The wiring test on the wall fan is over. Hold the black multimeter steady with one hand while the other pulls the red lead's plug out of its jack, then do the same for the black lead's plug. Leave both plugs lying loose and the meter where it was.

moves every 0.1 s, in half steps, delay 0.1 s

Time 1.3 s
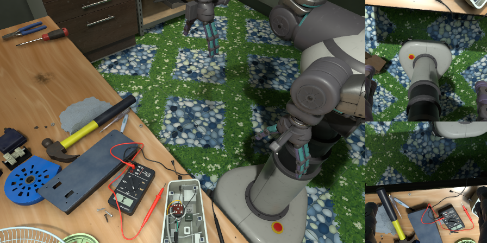C550 R513585380500600500562500421083t500450596i508549597m492549597e563518374 L549600315500600500438500579083t500550596i508451597m492451597e591544282

hold
R493504490500502500500t500504500i500496500m500496500 L486500505497504508500t500496500i500504500m500504500
R477510473500504500500t500507500i500493500m500493500 L466502512491512519500t500495500i500505500m500505500
R467514464499506502500t500510500i500490500m500490500 L454504519488518526500t500495500i500505500m500505500
R466516462499506502500t500511500i500490500m500490500 L450504518489518529500t500496500i500504500m500504500
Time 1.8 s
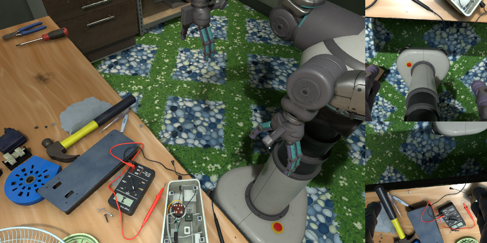C550 R510586377500600500560500420077t500455596i508544597m492544597e561519373 L544600316491600496443498582080t500546596i508455597m492455597e590543284

R466516462499506502500t500509500i500489500m500489500 L450502518489518529500t500496500i500504500m500504500
R464516461499506502500t500507500i500489500m500489500 L450504518486518529500i500504500m500504500
R464516461499506502500t500505500i500489500m500489500 L450504518486518529500t500497500i500504500m500504500
R467516461499506502500t500505500i500489500m500489500e470522473 L450504518489518529500t500497500i500504500m500504500
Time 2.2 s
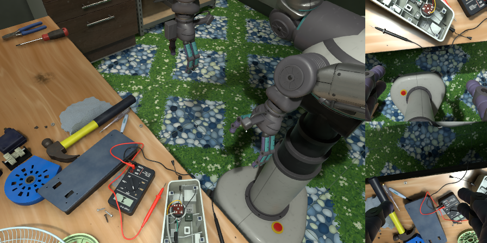C550 R501591367499600499556500417052t500466597i508530597m492530597e551523368 L531601321466593489457495590070t500541596i508460597m492460597e584543290

R467514461497506500500t500506500i500489500m500489500e472524474 L450504518489518529500i500504500m500504500
R466514462499506502500t500507500i500488500m500488500 L451504516489518529500t500497500i500504500m500504500
R466516462499506502500t500508500i500492500m500492500 L451504519489518529500t500497500i500504500m500504500
R467516461499506502500t500508499i500494499m500494499 L451504519488518531500t500497500i500504500m500504500
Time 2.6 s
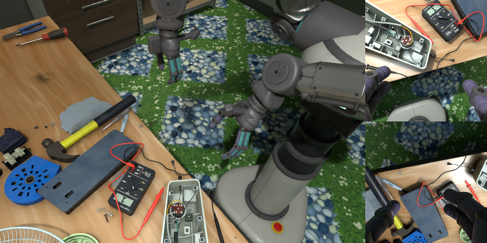C550 R494593360498600499553500415035t500472597i508519597m492519597e547527364 L521602324448584488469495595063t500538596i508464597m492464597e581544294

R466516462499506502500t500509499i500496499m500496499 L450504518486518529500t500497500i500504500m500504500
R466516462499508502500t500508500 L451504516487518528500t500497500i500505500m500505500
R466514462499508502500t500505500i500498500m500498500 L451504516489518529500t500497500
R467514461499506502500t500505500 L448504517489518529500t500497500i500505500m500505500
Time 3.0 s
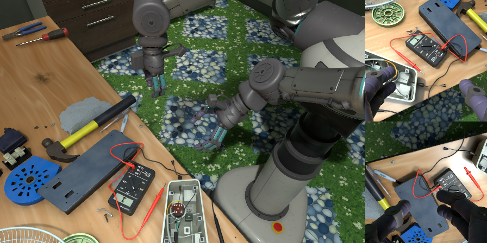C550 R486597350497600498547500412020t500482596i508514596m492514596e538535360 L508603328427568489485500599054t500535596i508469597m492469597e576548300

R467516461499506502500t500505498i500496499m500496499 L450504518489518529500t500497500i500505500m500505500
R466516462498506499500t500516494i500487496m500487496 L450504518486518529500t500496500i500505500m500505500
R466514462497506500500t500502500i500499500m500499500 L450504518486518529500t500496500i500505500m500505500
R464514461499506502500t500498502i500503501m500503501 L449506515489518529500t500496500i500505500m500505500
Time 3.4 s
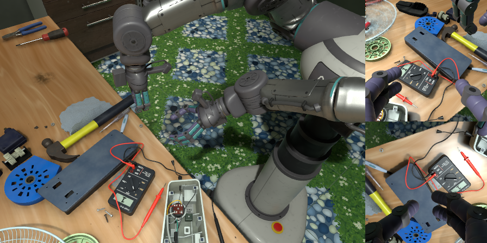C550 R478601342497600497543499410002t500493593i508507595m492507595e531543358 L497604332413550494498508600045t500531596i508475597m492475597e571555303

R464516461499506502500 L449504515489518529500t500497500i500505500m500505500
R466516462499506502500 L450504518489518529500t500496500i500505500m500505500
R476510472499504502500 L463504513491514523500t500495500i500505500m500505500
R489504487 L484502505i500505500m500505500
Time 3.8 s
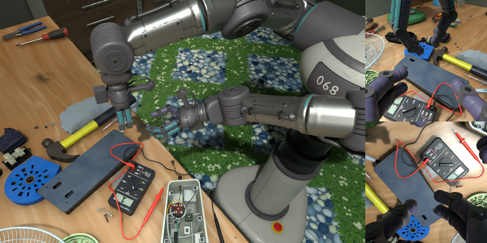C550 R472604335496600497540499408015t500487596i508513596m492513596e525553357 L487605335406533502507515599037t500527596i508479597m492479597e568563305

Lt500495500i500505500m500505500
Lt500495500i500506500m500506500
Lt500495500i500506500m500506500
Lt500494500i500506500m500506500
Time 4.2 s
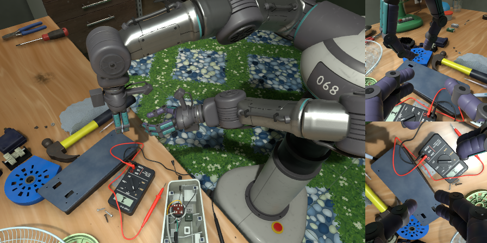C550 R471604334496600497540499408015t500486596i508513597m492513597e523555358 L486605336405531503508516598024t500521596i508486597m492486597e567566306

R502502501 L503502500t500494500i500506500m500506500
R502512501e502516497 L502512501t500494500i500506500m500506500e501512498
R500524500e502532497 L500526500t500494500e500526500
R500538500e501542498 L500538500t500494500e500538500
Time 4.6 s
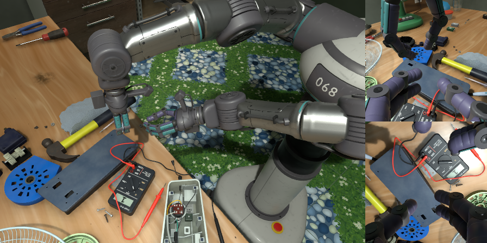C550 R471607334496600497540499408015t500486596i508513597m492513597e524559357 L486608336405531503508516598011t500514596i508492597m492492597e567569306

R500548500e500544500 L500546500t500494500e500546500
R501556498e498548499 L500556500t500498499i500502499m500502499e498554499
R500550500e498546499 L500550500t500492496i500506497m500506497e498550499
R500542500e500542500 L500542500t500498500i500500499m500500499e500542500
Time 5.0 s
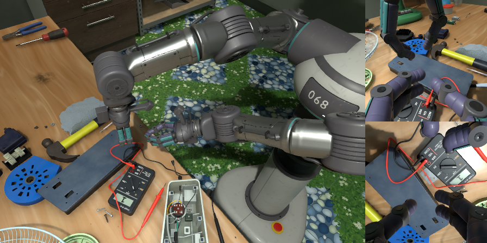C550 R471618334496600497540499408015t500486596i508513597m492513597e524569357 L486619336405531503508516598002t500509595i508495596m492495596e567580306

R502538501e500540500 L502538501i500499501m500499501e500540500
R502540501e500542500 L502538501e500540500
R500544500e500544500 L500544500i500498501m500498501e500544500
R500542500e500542500 L500542500e500542500
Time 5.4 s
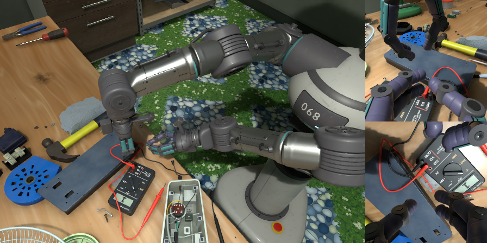C550 R471626334496600497540499408015t500486596i508513597m492513597e524575357 L486627336405531503508516598002t500507596i508494597m492494597e567586306

R500538500e500540500 L500538500e500540500
R500536500e500540500 L500536500e500538500
R500536500e500540500 L500538500e500538500
R502532501e502536501 L500532500e501532498
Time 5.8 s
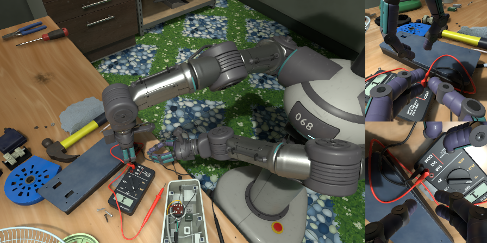C550 R471635334496600497540499408015t500486596i508513597m492513597e524585357 L486636336405531503508516598003t500508596i508494597m492494597e567595306

R502520501e500528503 L500518500e501522498
hold
L502500501
hold
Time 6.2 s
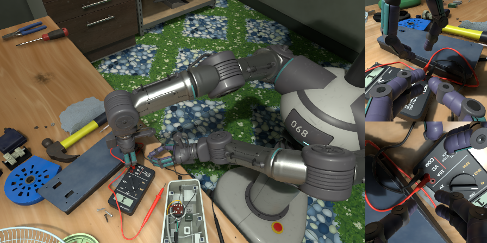C550 R471638334496600497540499408015t500486596i508513597m492513597e524590357 L486639336405531503508516598003t500508596i508494597m492494597e567600306

hold
hold
R501504498 L486518499
R501510498 L470534500e492552514
R502514501 L468538499498500499500e491562516
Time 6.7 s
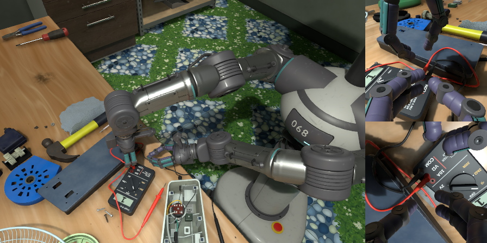C550 R471639334496600497540499408015t500486596i508513597m492513597e524590357 L484641336405531503508516598003t500508596i508494597m492494597e566605308

R503512500 L474536498e496556519
R503512500 L486530499e501540513
R501512498 L497524500501500496500e501524506
R501512498 L504522501500500490500e503512500
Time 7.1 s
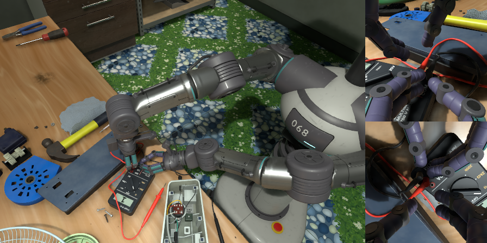C550 R471642334496600497540499408015t500486596i508513597m492513597e524591357 L480648336405531503508517598003t500508596i508494597m492494597e566613310

R502512501502502501500 L507522500501500488500
L506524499501500491500
Lm500503500
L498502499500500500500
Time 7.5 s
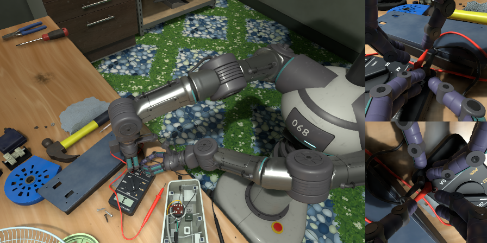C550 R472644334495600498539500408015t500486596i508513597m492513597e524591356 L480649336406535503510517598004t500508596i508494597m492491597e566614310

hold
Lm500504499
hold
L500502500
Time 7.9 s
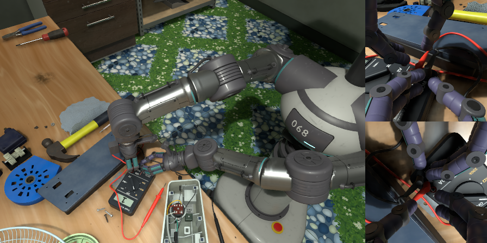C550 R472644334495600498539500408015t500486596i508513597m492513597e524591356 L480649336406535503509518598003t500508596i508494597m492493597e566614310

Lm500503499
R500500500 L500500500
hold
Lm500503499
L502502501501500498500
L502506501
L502512501502500497500
L502516501
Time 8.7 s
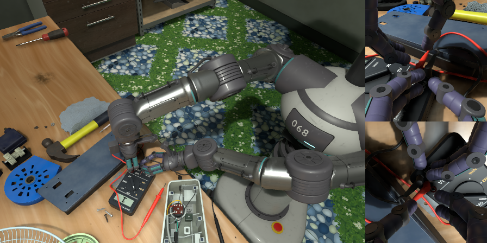C550 R472644334495600498539500408015t500486596i508513597m492513597e524591356 L480649336407535503510517598003t500508596i508494597m492493597e566614310

L503518502502500497500
hold
hold
Lm500505499
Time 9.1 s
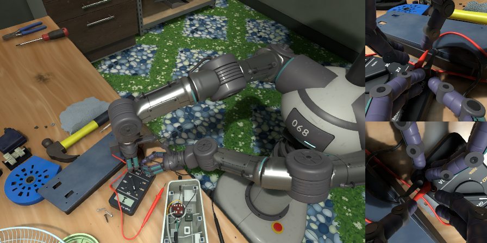C550 R472644334495600498539500408015t500486596i508513597m492513597e524591356 L480649336407535503510517598004t500508596i508494597m492492597e566614311

hold
R497504500501498496500 Lm500506499
R498512499503494490500
R500518500503492490500
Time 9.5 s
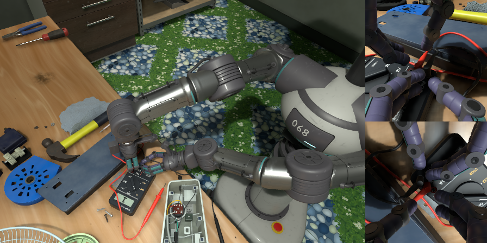C550 R472645334499600498541499409015t500486596i508513597m492513597e523594357 L480649336406535503510517598004t500508596i508494597m492492597e566614311

R500518500502496494500
R498518499 Lm500507498
R498520499
R498516499
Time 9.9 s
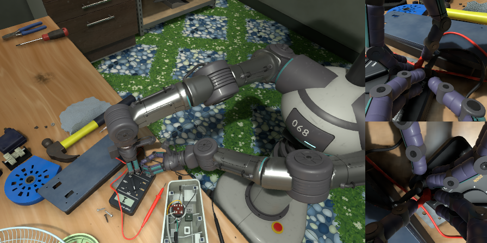C550 R472648334501600499543499410014t500487596i508513597m492513597e521597357 L480649336406535503509517598004t500508596i508494597m492492597e566614311

R498512499t500498500 Lm500507498
R498506496 L503518500
R496502492 Lm500507498
R494500488
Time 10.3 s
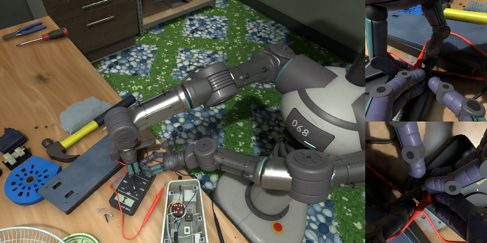C550 R472649333501600499542499409017t500485596i508513597m492513596e521599358 L480649336406535503510517598004t500508596i508494597m492492597e566614310

R494498488 Lm500508498
R497500490t500501500
Rt500502500 Lm500508497
R498502499500502500500m500502501
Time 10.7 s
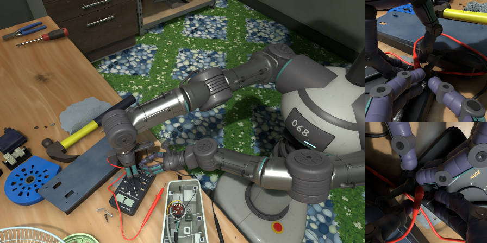C550 R471649332501600499542499409017t500484596i508513597m492511596e519603359 L480649336406535503510517598003t500508596i508494597m492492597e566614310

R500502507502506501500t500503499m500503501
R503502512502506501500m500504501 L502518501m500508497
R503502510m500502500
Lm500508497
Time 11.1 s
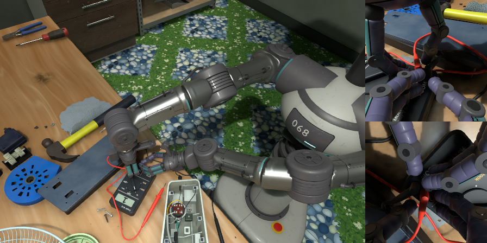C550 R472649333500600500539500408016t500486596i508513597m492514597e521598357 L480649336406535503509517598003t500508596i508494597m492493597e566614310

R499502502t500500501m500499500
hold
Lm500508498
hold
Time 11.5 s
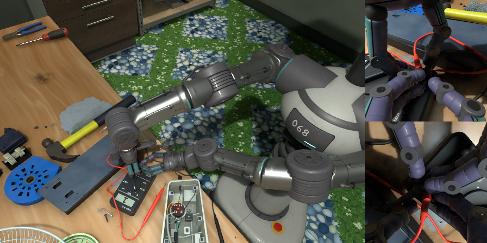C550 R472649333500600500539500408015t500486596i508513597m492514597e521598357 L480649336406535503509517598003t500508596i508494597m492493596e566614310

hold
hold
R496504499
hold
hold
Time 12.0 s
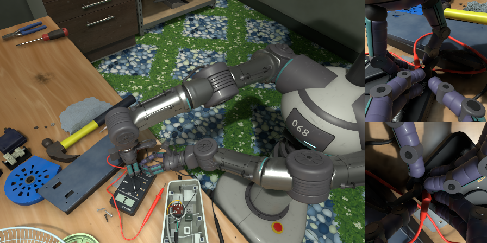C550 R472649333500600500539500408015t500486596i508513597m492513597e521598357 L480649336406535503509517598003t500508596i508494597m492493597e566614310

Lm500509498
hold
hold
Lm500509497
hold
Rm500501500
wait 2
Ri500501501 Lm500508497
Rm500502501
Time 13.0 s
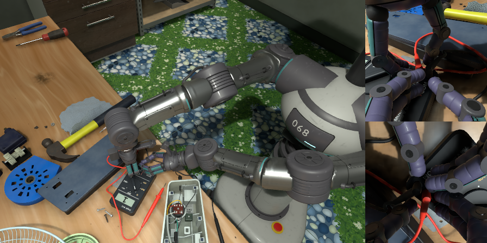C550 R472649333500600500539500408015t500486596i508513596m492513596e521598357 L480649336406535503509517598003t500508596i508494597m492494597e566614310

hold
Rm500501501
hold
hold
Ri500502501
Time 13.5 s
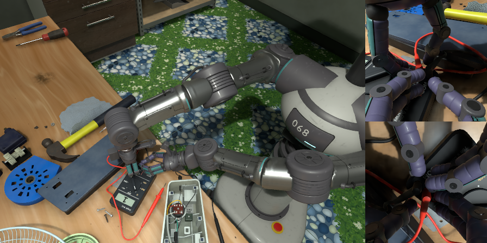C550 R472649333500600500539500408015t500486596i508513597m492513597e521598357 L480649336406535503509517598003t500508596i508494597m492494596e566614310

Ri500502500
hold
Lm500507498
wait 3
Ri500500501
Ri500499500
R500504500
R502504501
R500504500500500500500
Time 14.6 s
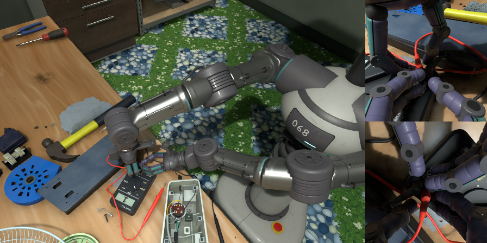C550 R472649333500600500539500408015t500486596i508513597m492513597e521598357 L480649336406535503509517598003t500508596i508494597m492494596e566614310

Rm500502500
hold
Rm500502501
Rm500502501 Lm500506499
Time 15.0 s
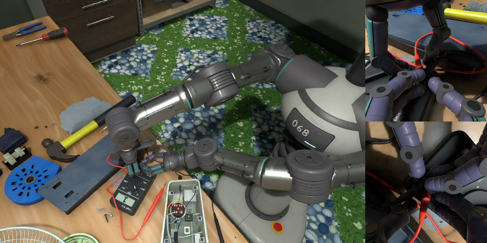C550 R472649333500600499539499408015t500486596i508513596m492513596e521598357 L480649336407535503509517598003t500508596i508494597m492494596e566614310

Rt500504500i500498501m500499501
Rt500506499i500496500m500496500
Rt500506499i500495500m500495500
Rt500506500i500495500m500495500
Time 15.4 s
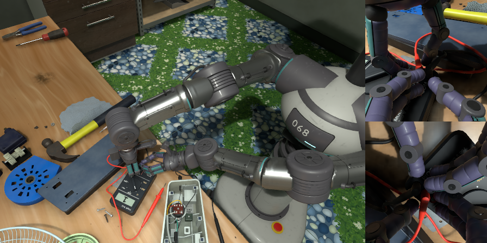C550 R472649333500600499539499408012t500489596i508512597m492512597e521597357 L480649336407535503509517598003t500508596i508494597m492494597e566614310

Rt500501500i500495500m500495500
Ri500495500m500495500
Rt500499499i500494500m500495500
Rm500495500
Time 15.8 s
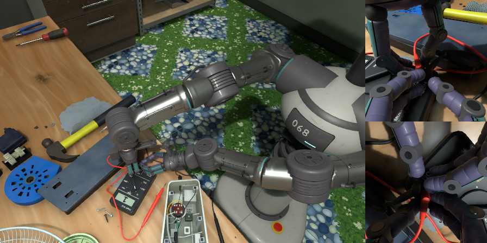C550 R472649333500600499539499408005t500490597i508508597m492506597e521597357 L480649336407535503509517598003t500508596i508494597m492494597e566614310

Ri500494499m500496500
Rt500510496i500493497m500495497 Lm500505499
Rt500521488i500484491m500487491
Rt500529479i500477485m500481486
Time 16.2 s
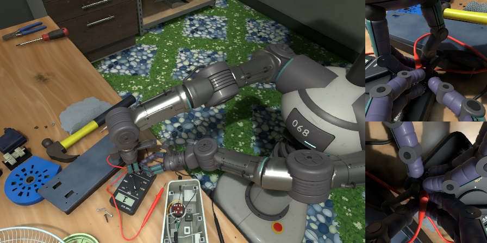C550 R472649333500600499539499408002t500491596i508507597m492502596e521598357 L480649336406535503509517598003t500508596i508494597m492494597e566614310

R497504500t500527479i500476484m500480486
Rt500524481
Rt500522482i500477486
hold
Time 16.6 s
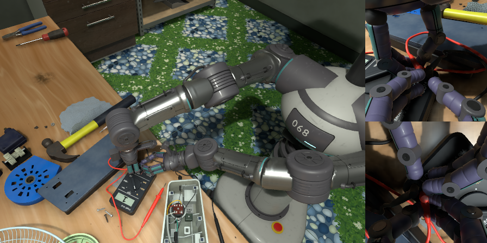C550 R472650333501600499539499408000t500497594i508505595m492500595e521598357 L480649336406535503509517598003t500508596i508494597m492494597e566614310

R497498500t500521483 Lm500504499
R497494500
R497488500
R497482500
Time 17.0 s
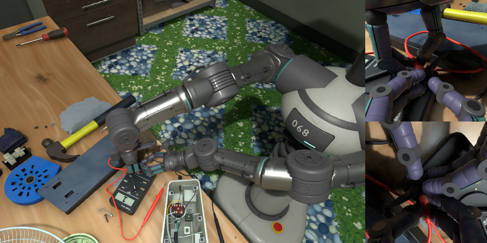C550 R472650333501600499539499408000t500497594i508504595m492499595e522598357 L480649336407535503509517598003t500508596i508494597m492494596e566614310

R497474500t500523481
R497462500
R497454500 Lm500503500
R500478500t500511491i500490493m500491494
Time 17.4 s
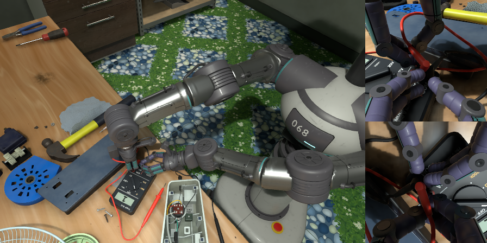C550 R472644334500600499539500408000t500510586i508491589m492490588e522595358 L480649336407535503509517598003t500508596i508493597m492494596e566614310

Rt500501502i500499501m500498501
Rt500494507i500503504m500503504 Lm500503500
Rt500495508i500500503m500499502
Rt500500504i500494499m500494498
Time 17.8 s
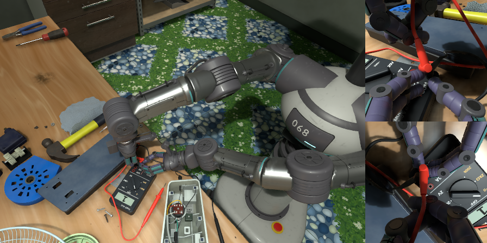C550 R472642334500600500539500408000t500513584i508491590m492491591e522594358 L480649336407535503509517598003t500508596i508493597m492494596e566614310

Rt500503501i500491496m500490495
Rt500506497i500488492m500488492
Rt500509493i500486490m500487490 Lm500503501
Rt500508494i500488491m500489491
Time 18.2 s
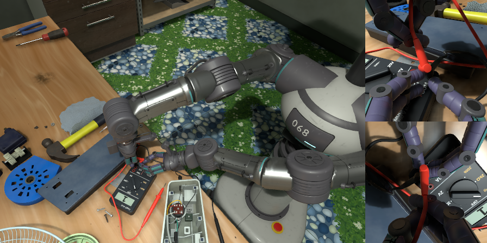C550 R472642333500600500539500408000t500513587i508491592m492490592e522594358 L480649336407535503509517598003t500508596i508493597m492493596e566614310

Rt500502500i500494497m500495497
Rt500498503i500499500m500499500
hold
Rt500501500i500497498m500497498
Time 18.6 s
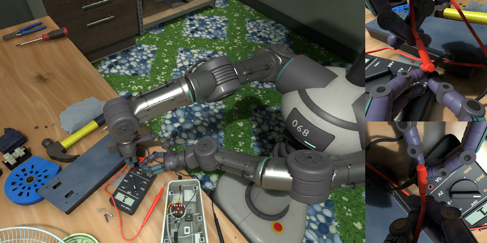C550 R472642333500600500539500408000t500512589i508490593m492490593e522594358 L480649336407535503509517598003t500508596i508493597m492494597e566614310

Rt500501499 Lm500502500
hold
hold
hold
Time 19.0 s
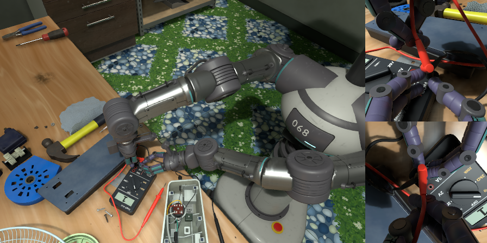C550 R472642334500600500539500408000t500513589i508491593m492490593e522594358 L480649336407535503509517598003t500508596i508493597m492493597e566614310

hold
hold
hold
hold
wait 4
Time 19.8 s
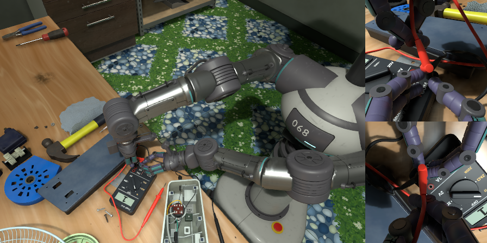C550 R472642333500600500539500408000t500512589i508491593m492490593e522594358 L480649336407535503509517598003t500508596i508493597m492493597e566614310

hold
Lm500503500
hold
hold
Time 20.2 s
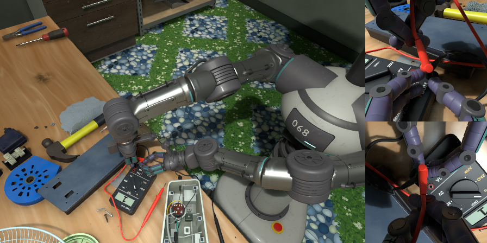C550 R472642333500600500539500408000t500512589i508491593m492490593e522594358 L480649336407535503509517598003t500508596i508493597m492493597e566614310

hold
hold
hold
hold
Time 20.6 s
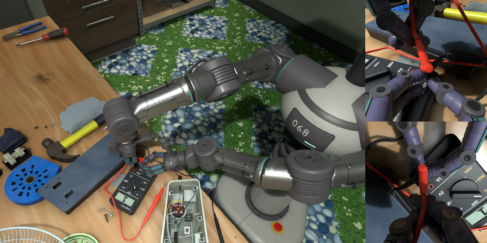C550 R472642333500600500539500408000t500513589i508491593m492490593e522594358 L480649336407535503509517598003t500508596i508493597m492493597e566614310

hold
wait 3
Lm500504500
hold
hold
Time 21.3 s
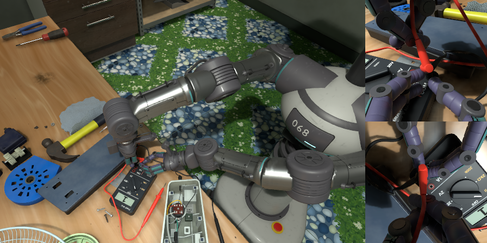C550 R472642333500600500539500408000t500512589i508491593m492490593e522594358 L480649336407535503509517598003t500508596i508493597m492493597e566614310

hold
Lm500504499
hold
hold
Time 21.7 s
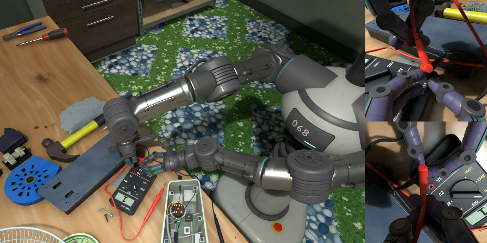C550 R472642333500600500539500408000t500513589i508491593m492490593e522594358 L480649336407535503509517598003t500508596i508493597m492493597e566614310

hold
Lm500505500
hold
hold
hold
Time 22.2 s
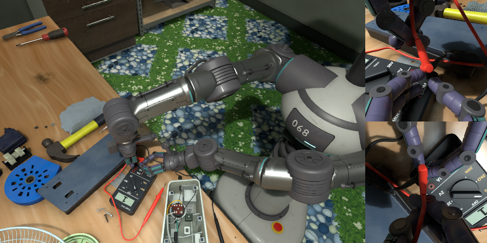C550 R472642333500600500539500408000t500513589i508491593m492490593e522594358 L480649336407535503509517598003t500508596i508493597m492493597e566614310

R495486506499498502500 Lm500505499
R495472516498494503500
R495480534494486508500
R495494548489478515500
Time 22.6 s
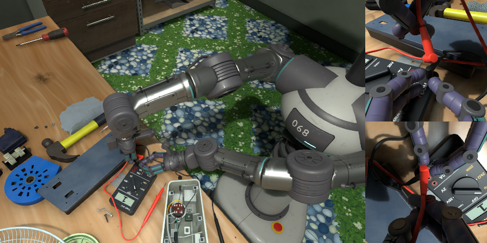C550 R472638336498600498542499409000t500512589i508491593m492490593e524587358 L480649336407535503509517598003t500508596i508493597m492493597e566614310

R496502556487472518500 Lm500506499
R498504560487472518500
R498506560488472516500e508454536
R496506559488472516500
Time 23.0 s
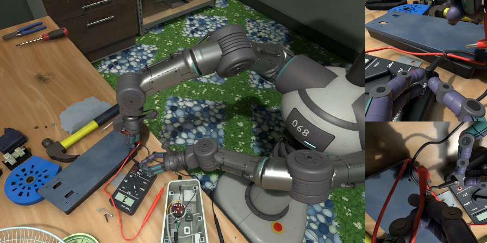C550 R471639348487598487560497420000t500513589i508491593m492490593e527575365 L480649336407535503509517598003t500508596i508493597m492493597e566614310

R496508559490472517500
R498510553490474517500
R498518536492482511500
R497528520496490505500
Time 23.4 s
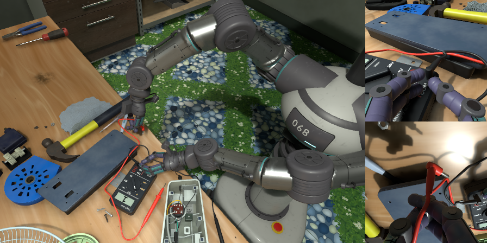C550 R471640360478594475574500433000t500513589i508491593m492490593e526569377 L480649336407535503509517598003t500508596i508493597m492493597e566614310

R499534509
R498538503
R497540500
R497538500
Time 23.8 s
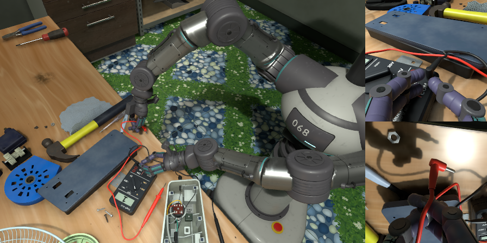C550 R471648362478594474576500435000t500512589i508491593m492490593e522573379 L480649336407535503509517598003t500508596i508493597m492493597e566614310

R498524499 Lm500507499
hold
hold
hold
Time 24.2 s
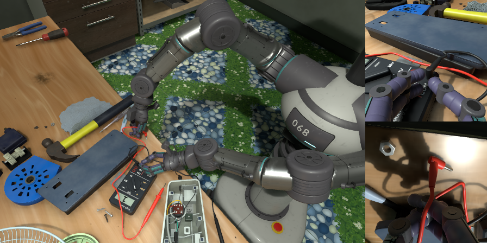C550 R471652362478594474576500435000t500513589i508491593m492490593e521574380 L480649336407535503509517598003t500508596i508493597m492493597e566614310

hold
Lm500506498
hold
hold
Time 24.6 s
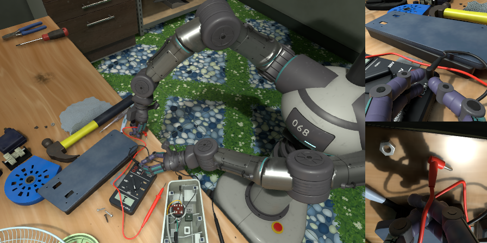C550 R471651362478594474576500435000t500513589i508491593m492490593e521574380 L480649336407535503509517598003t500508596i508493597m492493597e566614310

hold
hold
hold
hold
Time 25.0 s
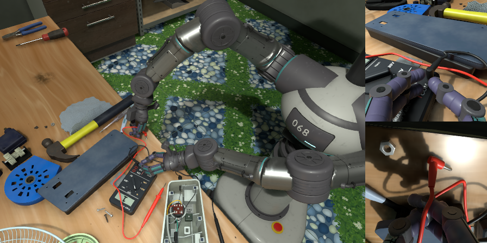C550 R471651362478594474576500435000t500512589i508491593m492490593e521574380 L480649336407535503509517598003t500508596i508493597m492493597e566614310

Rt500495502i500502500m500502500
Rt500483506i500515503m500515503
Rt500475507i500521504m500524504
Rt500475507i500523504m500525504
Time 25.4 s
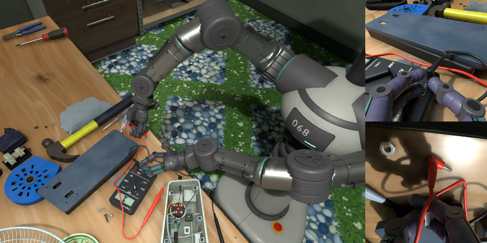C550 R471651362478594474576500435000t500509589i508493593m492493593e521574380 L480649336407535503509517598003t500508596i508493597m492493596e566614310

Rt500479505i500520504
Rt500485503
hold
Rt500497500i500503500
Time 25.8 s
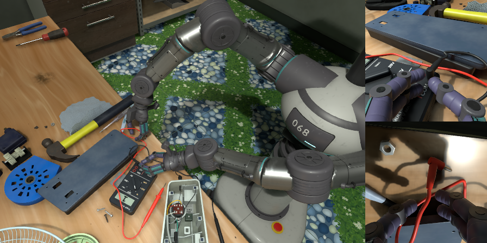C550 R471651362478594474576500435018t500485596i508514597m492515597e521574380 L480649336407535503509517598003t500508596i508493597m492493596e566614310

hold
Rt500499500 Lm500506499
hold
hold
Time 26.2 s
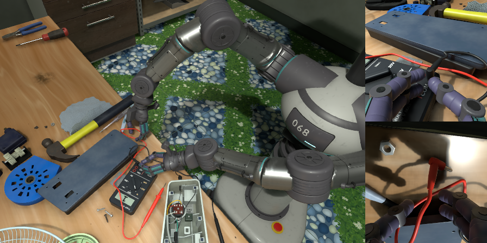C550 R471651362478594474576500435022t500483596i508516597m492516597e521574380 L480649336407535503509517598003t500508596i508493597m492493596e566614310

hold
hold
hold
hold
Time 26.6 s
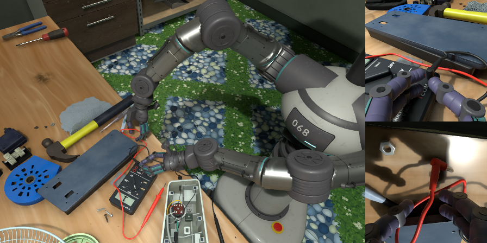C550 R471651362478594474576500435022t500483596i508516597m492516597e521574380 L480649336407535503509517598003t500508596i508493597m492493596e566614310

Lm500506500
hold
hold
Lm500506499
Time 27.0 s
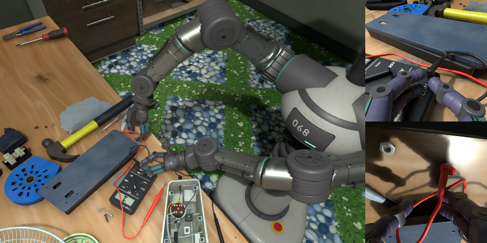C550 R471651362478594474576500435022t500483596i508516597m492516597e521574380 L480649336407535503509517598003t500508596i508493597m492494597e566614310

hold
hold
Lm500505499
hold
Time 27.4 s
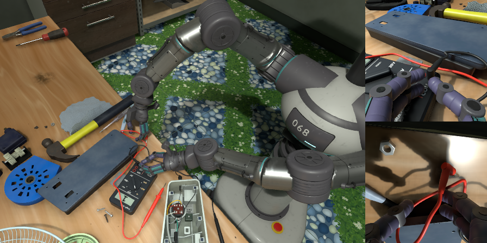C550 R471651362478594474576500435022t500483596i508516597m492516597e521574380 L480649336407535503509517598003t500508596i508493597m492494597e566614310

hold
hold
hold
hold
Lm500504499
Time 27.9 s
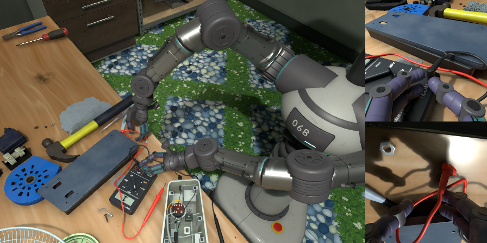C550 R471651362478594474576500435022t500483596i508516597m492516597e521574380 L480649336407535503509517598003t500508596i508493597m492494597e566614310

hold
hold
Lm500504499
hold
hold
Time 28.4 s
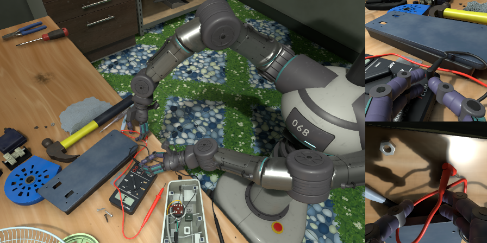C550 R471651362478594474576500435022t500483596i508516597m492516597e521574380 L480649336407535503509517598003t500508596i508493597m492493596e566614310

hold
hold
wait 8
R504472508
R512444514 Lm500504500
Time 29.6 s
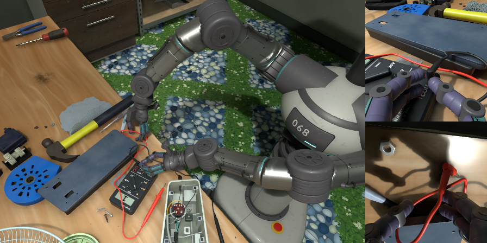C550 R471651362478594474576500435022t500483596i508516597m492516597e521574380 L480649336407535503509517598003t500508596i508493597m492493596e566614310

R510448507500508497500
R504468495499518494500
R500484490500526493500
R498492489501532491500
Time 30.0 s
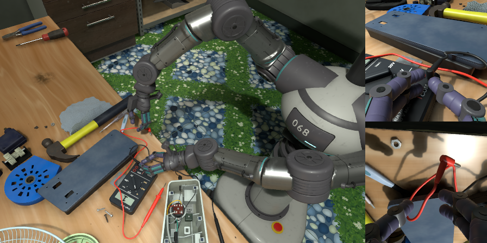C550 R473641363478594476570498429022t500483596i508516597m492516597e527568378 L480649336407535503509517598003t500508596i508493597m492493597e566614310

R498498486501536491500
R496500482501536491500
R496500482500536490500
R495500484500536490500
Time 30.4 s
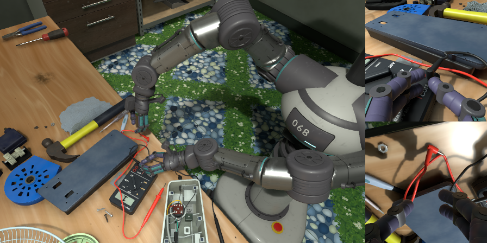C550 R473640360478596482549495413022t500483596i508516597m492516597e529570370 L480649336407535503509517598003t500508596i508493597m492493597e566614310

R496502482501536491500
R496502482501534491500
R496500482501534491500
R494500481501536491500e502524470
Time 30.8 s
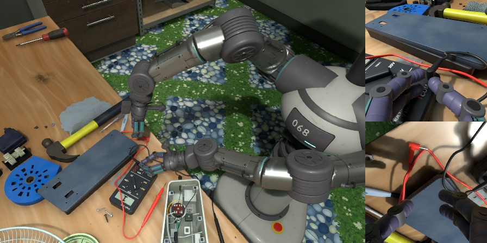C550 R473640357481597488527493404022t500483596i508516597m492516597e530572365 L480649336407535503509517598003t500508596i508493597m492493597e566614310

R494502481500536490500e502524474
R495502484500536490500e500522480
R495500484501536491500e497522483
R494500481501534491500e496522485
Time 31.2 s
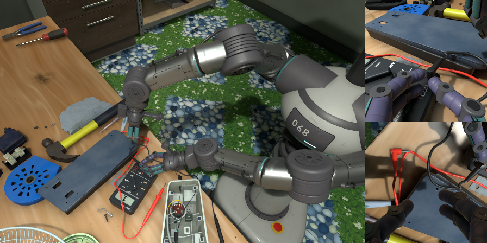C550 R472640353485599494496493400022t500483596i508516597m492516597e530579358 L480649336407535503509517598003t500508596i508493597m492493597e566614310

R494502481500534490500
R496502482500536490500
R495500484500536493500
R495500484500536493500 Lm500505500
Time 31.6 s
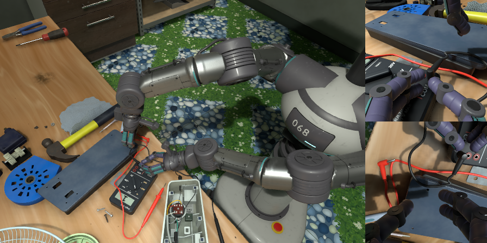C550 R471640349491600497470495405022t500483596i508516597m492516597e528583357 L480649336407535503509517598003t500508596i508493597m492493597e566614310

R496502485501536491500
R497502483500536490500
R499504482500534490500
R500506480501530491500
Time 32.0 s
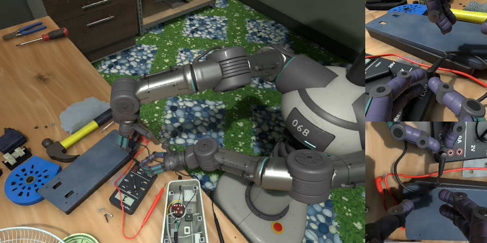C550 R471640345497600499445498416022t500483596i508516597m492516597e525588356 L480649336407535503509517598003t500508596i508493597m492493597e566614310

R510514470501518496500
R519522464
R515518476
R504508491 Lm500504499
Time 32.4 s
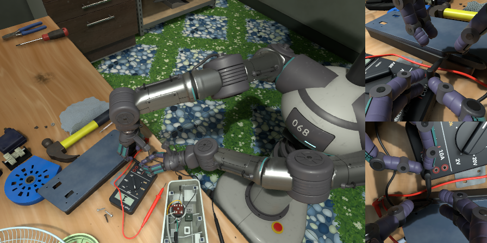C550 R474642340500600500436500423022t500483596i508516597m492516597e526590354 L480649336406535503509517598003t500508596i508493597m492493597e566614310

hold
hold
hold
hold
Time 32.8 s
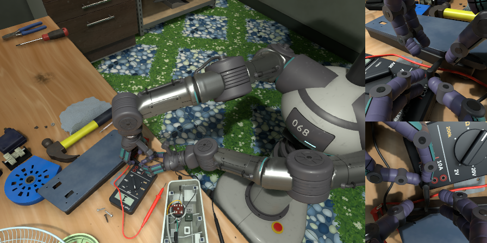C550 R475643338500600500436500423022t500483596i508516597m492516597e527590354 L480649336406535503509517598003t500508596i508493597m492493597e566614310

hold
hold
hold
hold
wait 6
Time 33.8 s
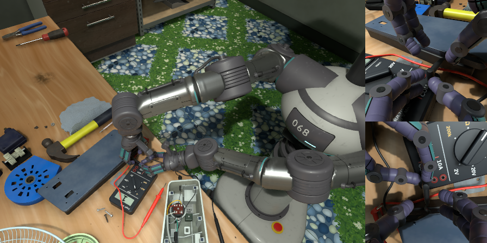C550 R475643339500600500436500423022t500483596i508516597m492516597e527590354 L480649336407535503509517598003t500508596i508493597m492493597e566614310

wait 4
R497504500
R500514500
R500526500
R500528500500502500500
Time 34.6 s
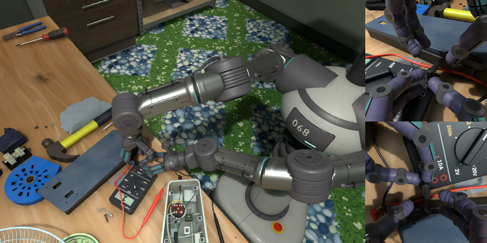C550 R475645339499600500436500423022t500483596i508516597m492516597e527591353 L480649336407535503509517598003t500508596i508493597m492493597e566614310

R498526499
R498516499
hold
hold
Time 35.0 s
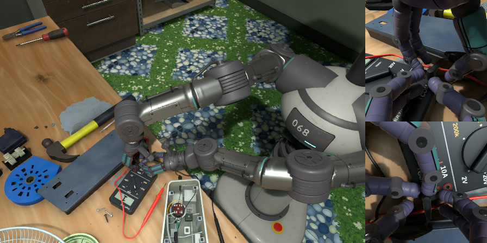C550 R475649339499600500436499424022t500483596i508516597m492516597e527592353 L480649336407535503509517598003t500508596i508493597m492493597e566614310

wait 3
Rt500502500i500497500m500497500
Rt500505500i500495500m500495500
Ri500495500
Rt500505500i500499500m500495500
Rt500505500m500495500 Lm500505500
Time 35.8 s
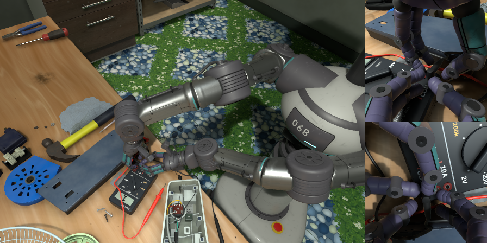C550 R475649339499600500436499424015t500487596i508514598m492512597e527592353 L480649336407535503509517598003t500508596i508493597m492493597e566614310

Rt500505500m500495500
Rt500505500m500495500
Rt500505500m500495500 Lm500505499
Rt500505500m500495500
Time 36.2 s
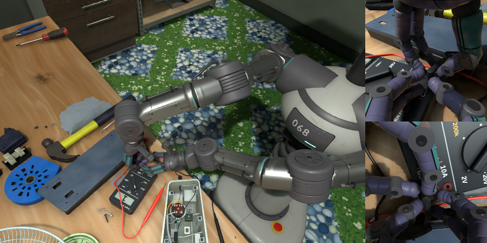C550 R475649339499600500436499424007t500493596i508515597m492508597e527592353 L480649336407535503509517598003t500508596i508493597m492493597e566614310

Rt500503499i500495499m500496499
Rt500514491i500486494m500487493
Rt500523481i500478489m500479486
Rt500526477i500474486m500477484
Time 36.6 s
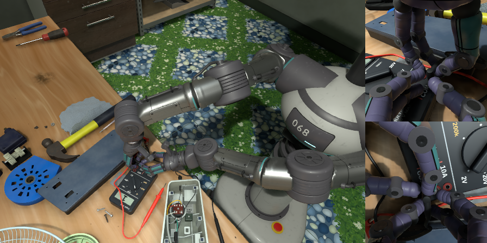C550 R475649338499600500436499424002t500496595i508514597m492505597e527592353 L480649336407535503509517598003t500508596i508493597m492493597e566614310

Rt500524480
Ri500474486
Rm500480486
Lm500504500
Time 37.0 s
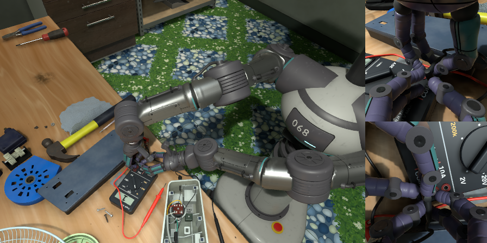C550 R475650338499600499435499424000t500497594i508513596m492503596e527592353 L480649336407535503509517598003t500508596i508493597m492494596e566614310

hold
hold
R500492500 Lm500503500
R500488500
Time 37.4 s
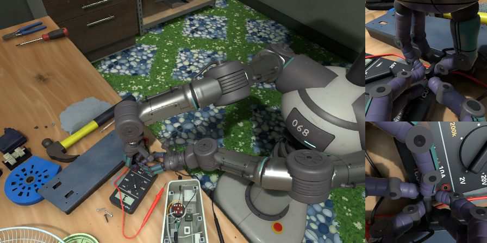C550 R475649338499600499435499424000t500497594i508513596m492503596e527592353 L480649336407535503509517598003t500508596i508493597m492494596e566613310

R500482500
R498474499
R497460500t500524480i500477487m500480486 Lm500502501
R499458502
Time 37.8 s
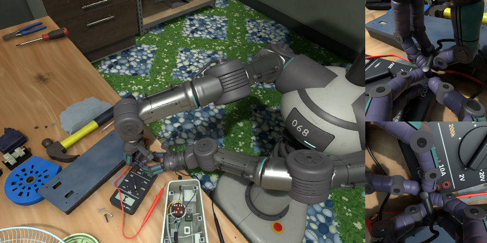C550 R475645338499600500436499424000t500509587i508497589m492493589e527590353 L480649336407535503509517598003t500508596i508493597m492493597e566614310

R499480502t500505497i500497500m500495498
R498496499t500496505i500504505m500502504
Rt500497505i500503504m500501504
Rt500494507i500502503m500502503
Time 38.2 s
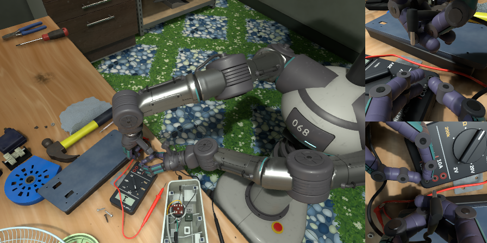C550 R475642339499600500436499423000t500512586i508498592m492493591e527589354 L480649336407535503510517598003t500508596i508493597m492493597e566614310

Rt500489509i500505504m500506504
Rt500487509i500506504m500507504
Rt500487508i500506503m500507503
Rm500506503 Lm500504499
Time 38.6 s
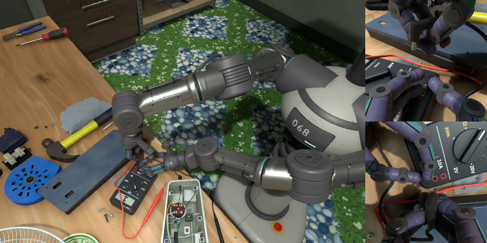C550 R475642338499600500436499424000t500509589i508500595m492495594e527589354 L480649336407535503509517598003t500508596i508493597m492493597e566614310

hold
hold
R501502508500490500500e506498495 L500514500504500498500
R509504521500476500500 L500506500503500502500
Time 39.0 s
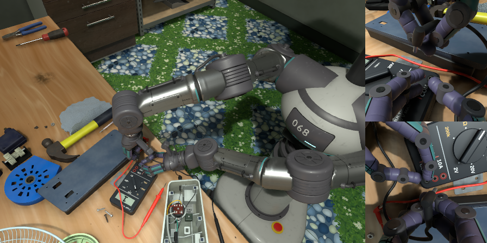C550 R475642339499600500436499423000t500507591i508500595m492497595e527589354 L480649336406535503509517598004t500508596i508493597m492492597e566614310

R516504529501466498500 L502496501502500504500m500505500
R519504531501464498500 L504488501501500506500
R519504531500464500500 L514476501m500502500
R519504531500464500500 L526466499m500498500
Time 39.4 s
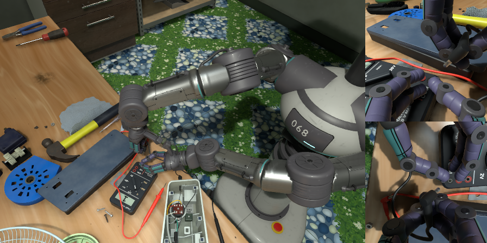C550 R478643345500600500457500410000t500507591i508500595m492497595e530585353 L481647336405532503509516598002t500508596i508493597m492497597e566614309

R516508529500468500500 L536458499502500501500m500497500
R512514524500474500500t500519485i500482488m500480485 L540456499m500497500
R508524516500482500500t500519484i500482487 L547452500
R504534508t500517485i500484488 L554446497
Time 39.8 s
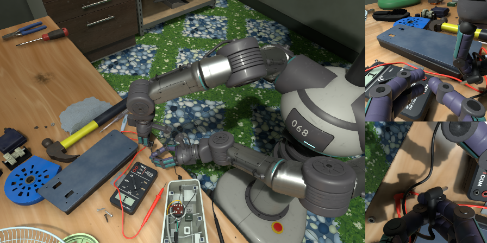C550 R481646351500600500479500402000t500514587i508494591m492489591e532580355 L490637336405531503509516598003t500508596i508493597m492494597e569603299

R502540504t500511490i500489492m500488491e491522491 L558440498
R502542501t500507494i500493495m500491494 L558440498
R500532500t500506495i500493496m500493495 L543456499
R500516500 L520482500
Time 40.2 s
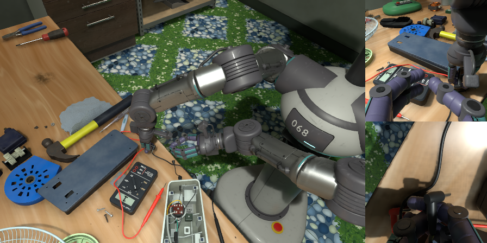C550 R482654351500600500479500402000t500517585i508491589m492485588e531584354 L501626335405531503509516598003t500508596i508493597m492493597e574594294

Rt500507493m500493494
Ri500492494 L500500500
hold
hold
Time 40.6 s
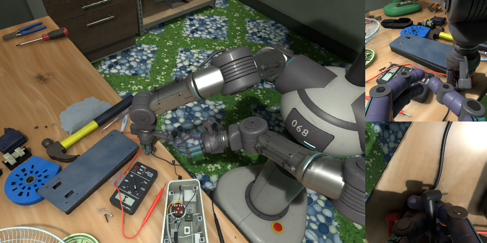C550 R481655351500600500479500402000t500518585i508491589m492484588e530585354 L502625335405531503509516598003t500508596i508493597m492493597e575591293

hold
R503496500i500492495
hold
hold
Ri500492494
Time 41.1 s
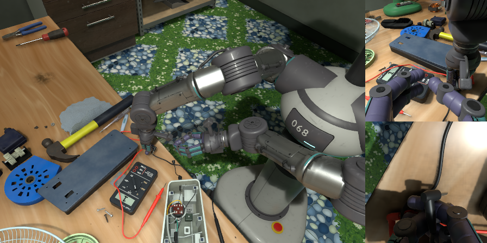C550 R482654351500600500479500402000t500518585i508491590m492484588e530584354 L502625335405531503509516598003t500508596i508493597m492493597e575591293

Rt500504495i500496496m500497497
Rt500490505i500508503m500512505
Rt500473510i500522507m500526508
Rt500465512i500524507m500529509
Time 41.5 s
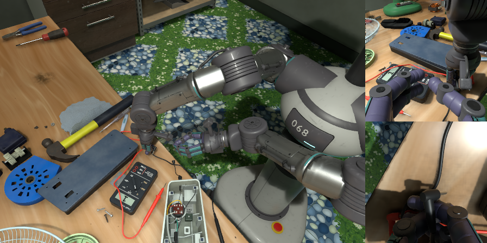C550 R482654351500600500479500402000t500516585i508493591m492486589e530584354 L502625335405531503509516598003t500508596i508493597m492493597e575591293

Rt500468511
Rt500479505m500519504
Ri500508501
hold
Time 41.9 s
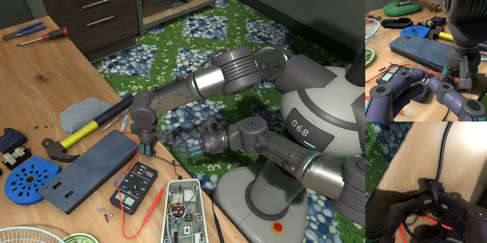C550 R482654351500600500479500402017t500485596i508514597m492513597e530584354 L502625335405531503509516598003t500508596i508493597m492493597e575591293

hold
Rt500499500
hold
hold
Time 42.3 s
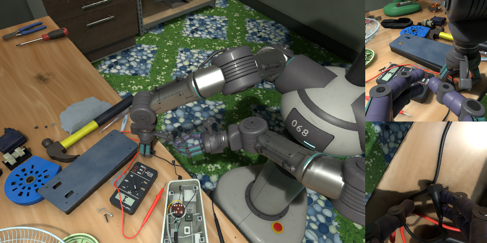C550 R482654351500600500479500402021t500484596i508516597m492516597e530584354 L502625335405531503509516598003t500508596i508493597m492493597e575591293

hold
hold
R498500499t500498500i500502500m500502500 L504496498t500502500i500498500m500498500
R498498496t500494500i500505500m500506500 L507492498t500505500i500495500m500495500
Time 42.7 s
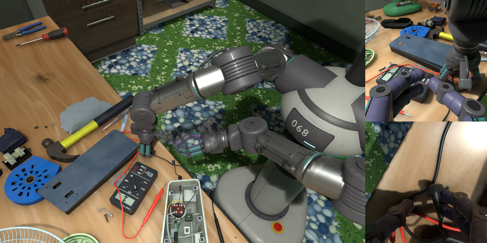C550 R482654351500600500479500402021t500483596i508516597m492516597e530584354 L502625335405531503509516598003t500508596i508493597m492493597e575591293

R496498495t500492500i500508500m500508500 L508490496t500508500i500491500m500491500
R496496495 L508492496t500511500i500489500m500489500
R497490498 L508492496t500512500i500488500m500488500
R498480499 L508490496t500512500i500488500m500488500
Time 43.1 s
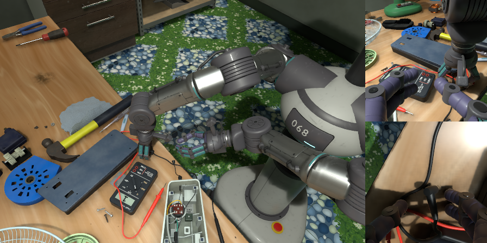C550 R481654350500600500479500402035t500476596i508523597m492523597e530585354 L504623334405531504509516598021t500516596i508485597m492485597e576590291

R501468498 L508490496t500512500i500488500m500488500
R501456498 L508492496t500512500i500488500m500487500
R500444500 L508492496t500511500i500489500m500488500
R499434504 L508490496
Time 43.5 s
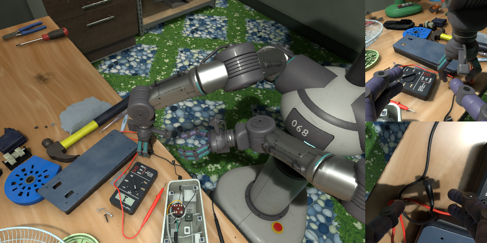C550 R481646350500600500479500402037t500475596i508524597m492524596e532580355 L506621333405531503509516598048t500530597i508471597m492471597e578588290

R499430522 L508490496
R499428539 L508490496
R497426548e510468524 L508492496
R499430546e508472523 L508492496
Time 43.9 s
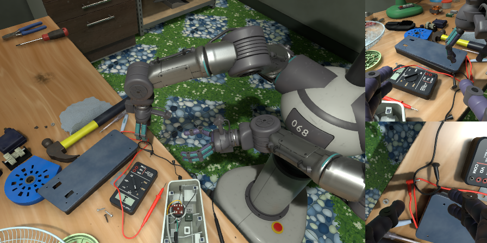C550 R481633354500600500479499402037t500475596i508524597m492524596e534574358 L507620332405531503509516598059t500536597i508466597m492465597e579587289

R499456529e504482515 Li500499500
Le500504497
hold
R502500501
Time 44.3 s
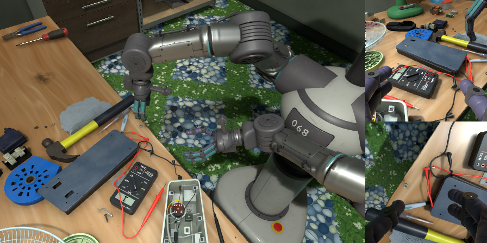C550 R480623361500600500479499402037t500475596i508524597m492524596e535570361 L508619332405531503509516598060t500536597i508465597m492465597e580586288

hold
R500500500
hold
hold
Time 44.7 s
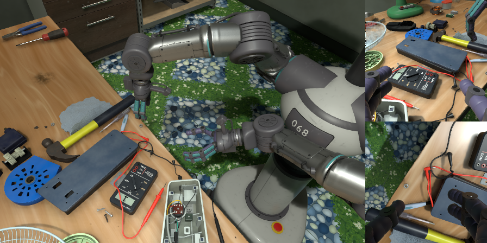C550 R480623361500600500479500402037t500475596i508524597m492524596e535570361 L508619332405531503509516598060t500536597i508465597m492465597e580587288

hold
hold
hold
hold
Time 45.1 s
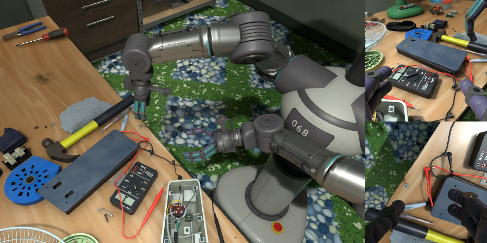C550 R480623361500600500479500402037t500475596i508524597m492524596e535570361 L508619332405531503509516598060t500536597i508465597m492465597e580587288

hold
hold
hold
hold
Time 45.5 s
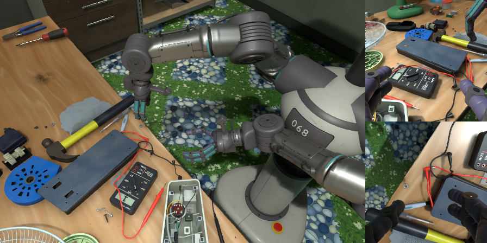C550 R480623361500600500479500402037t500475596i508524597m492524596e535570361 L508619332405531503509516598060t500536597i508465597m492465597e580587288

done
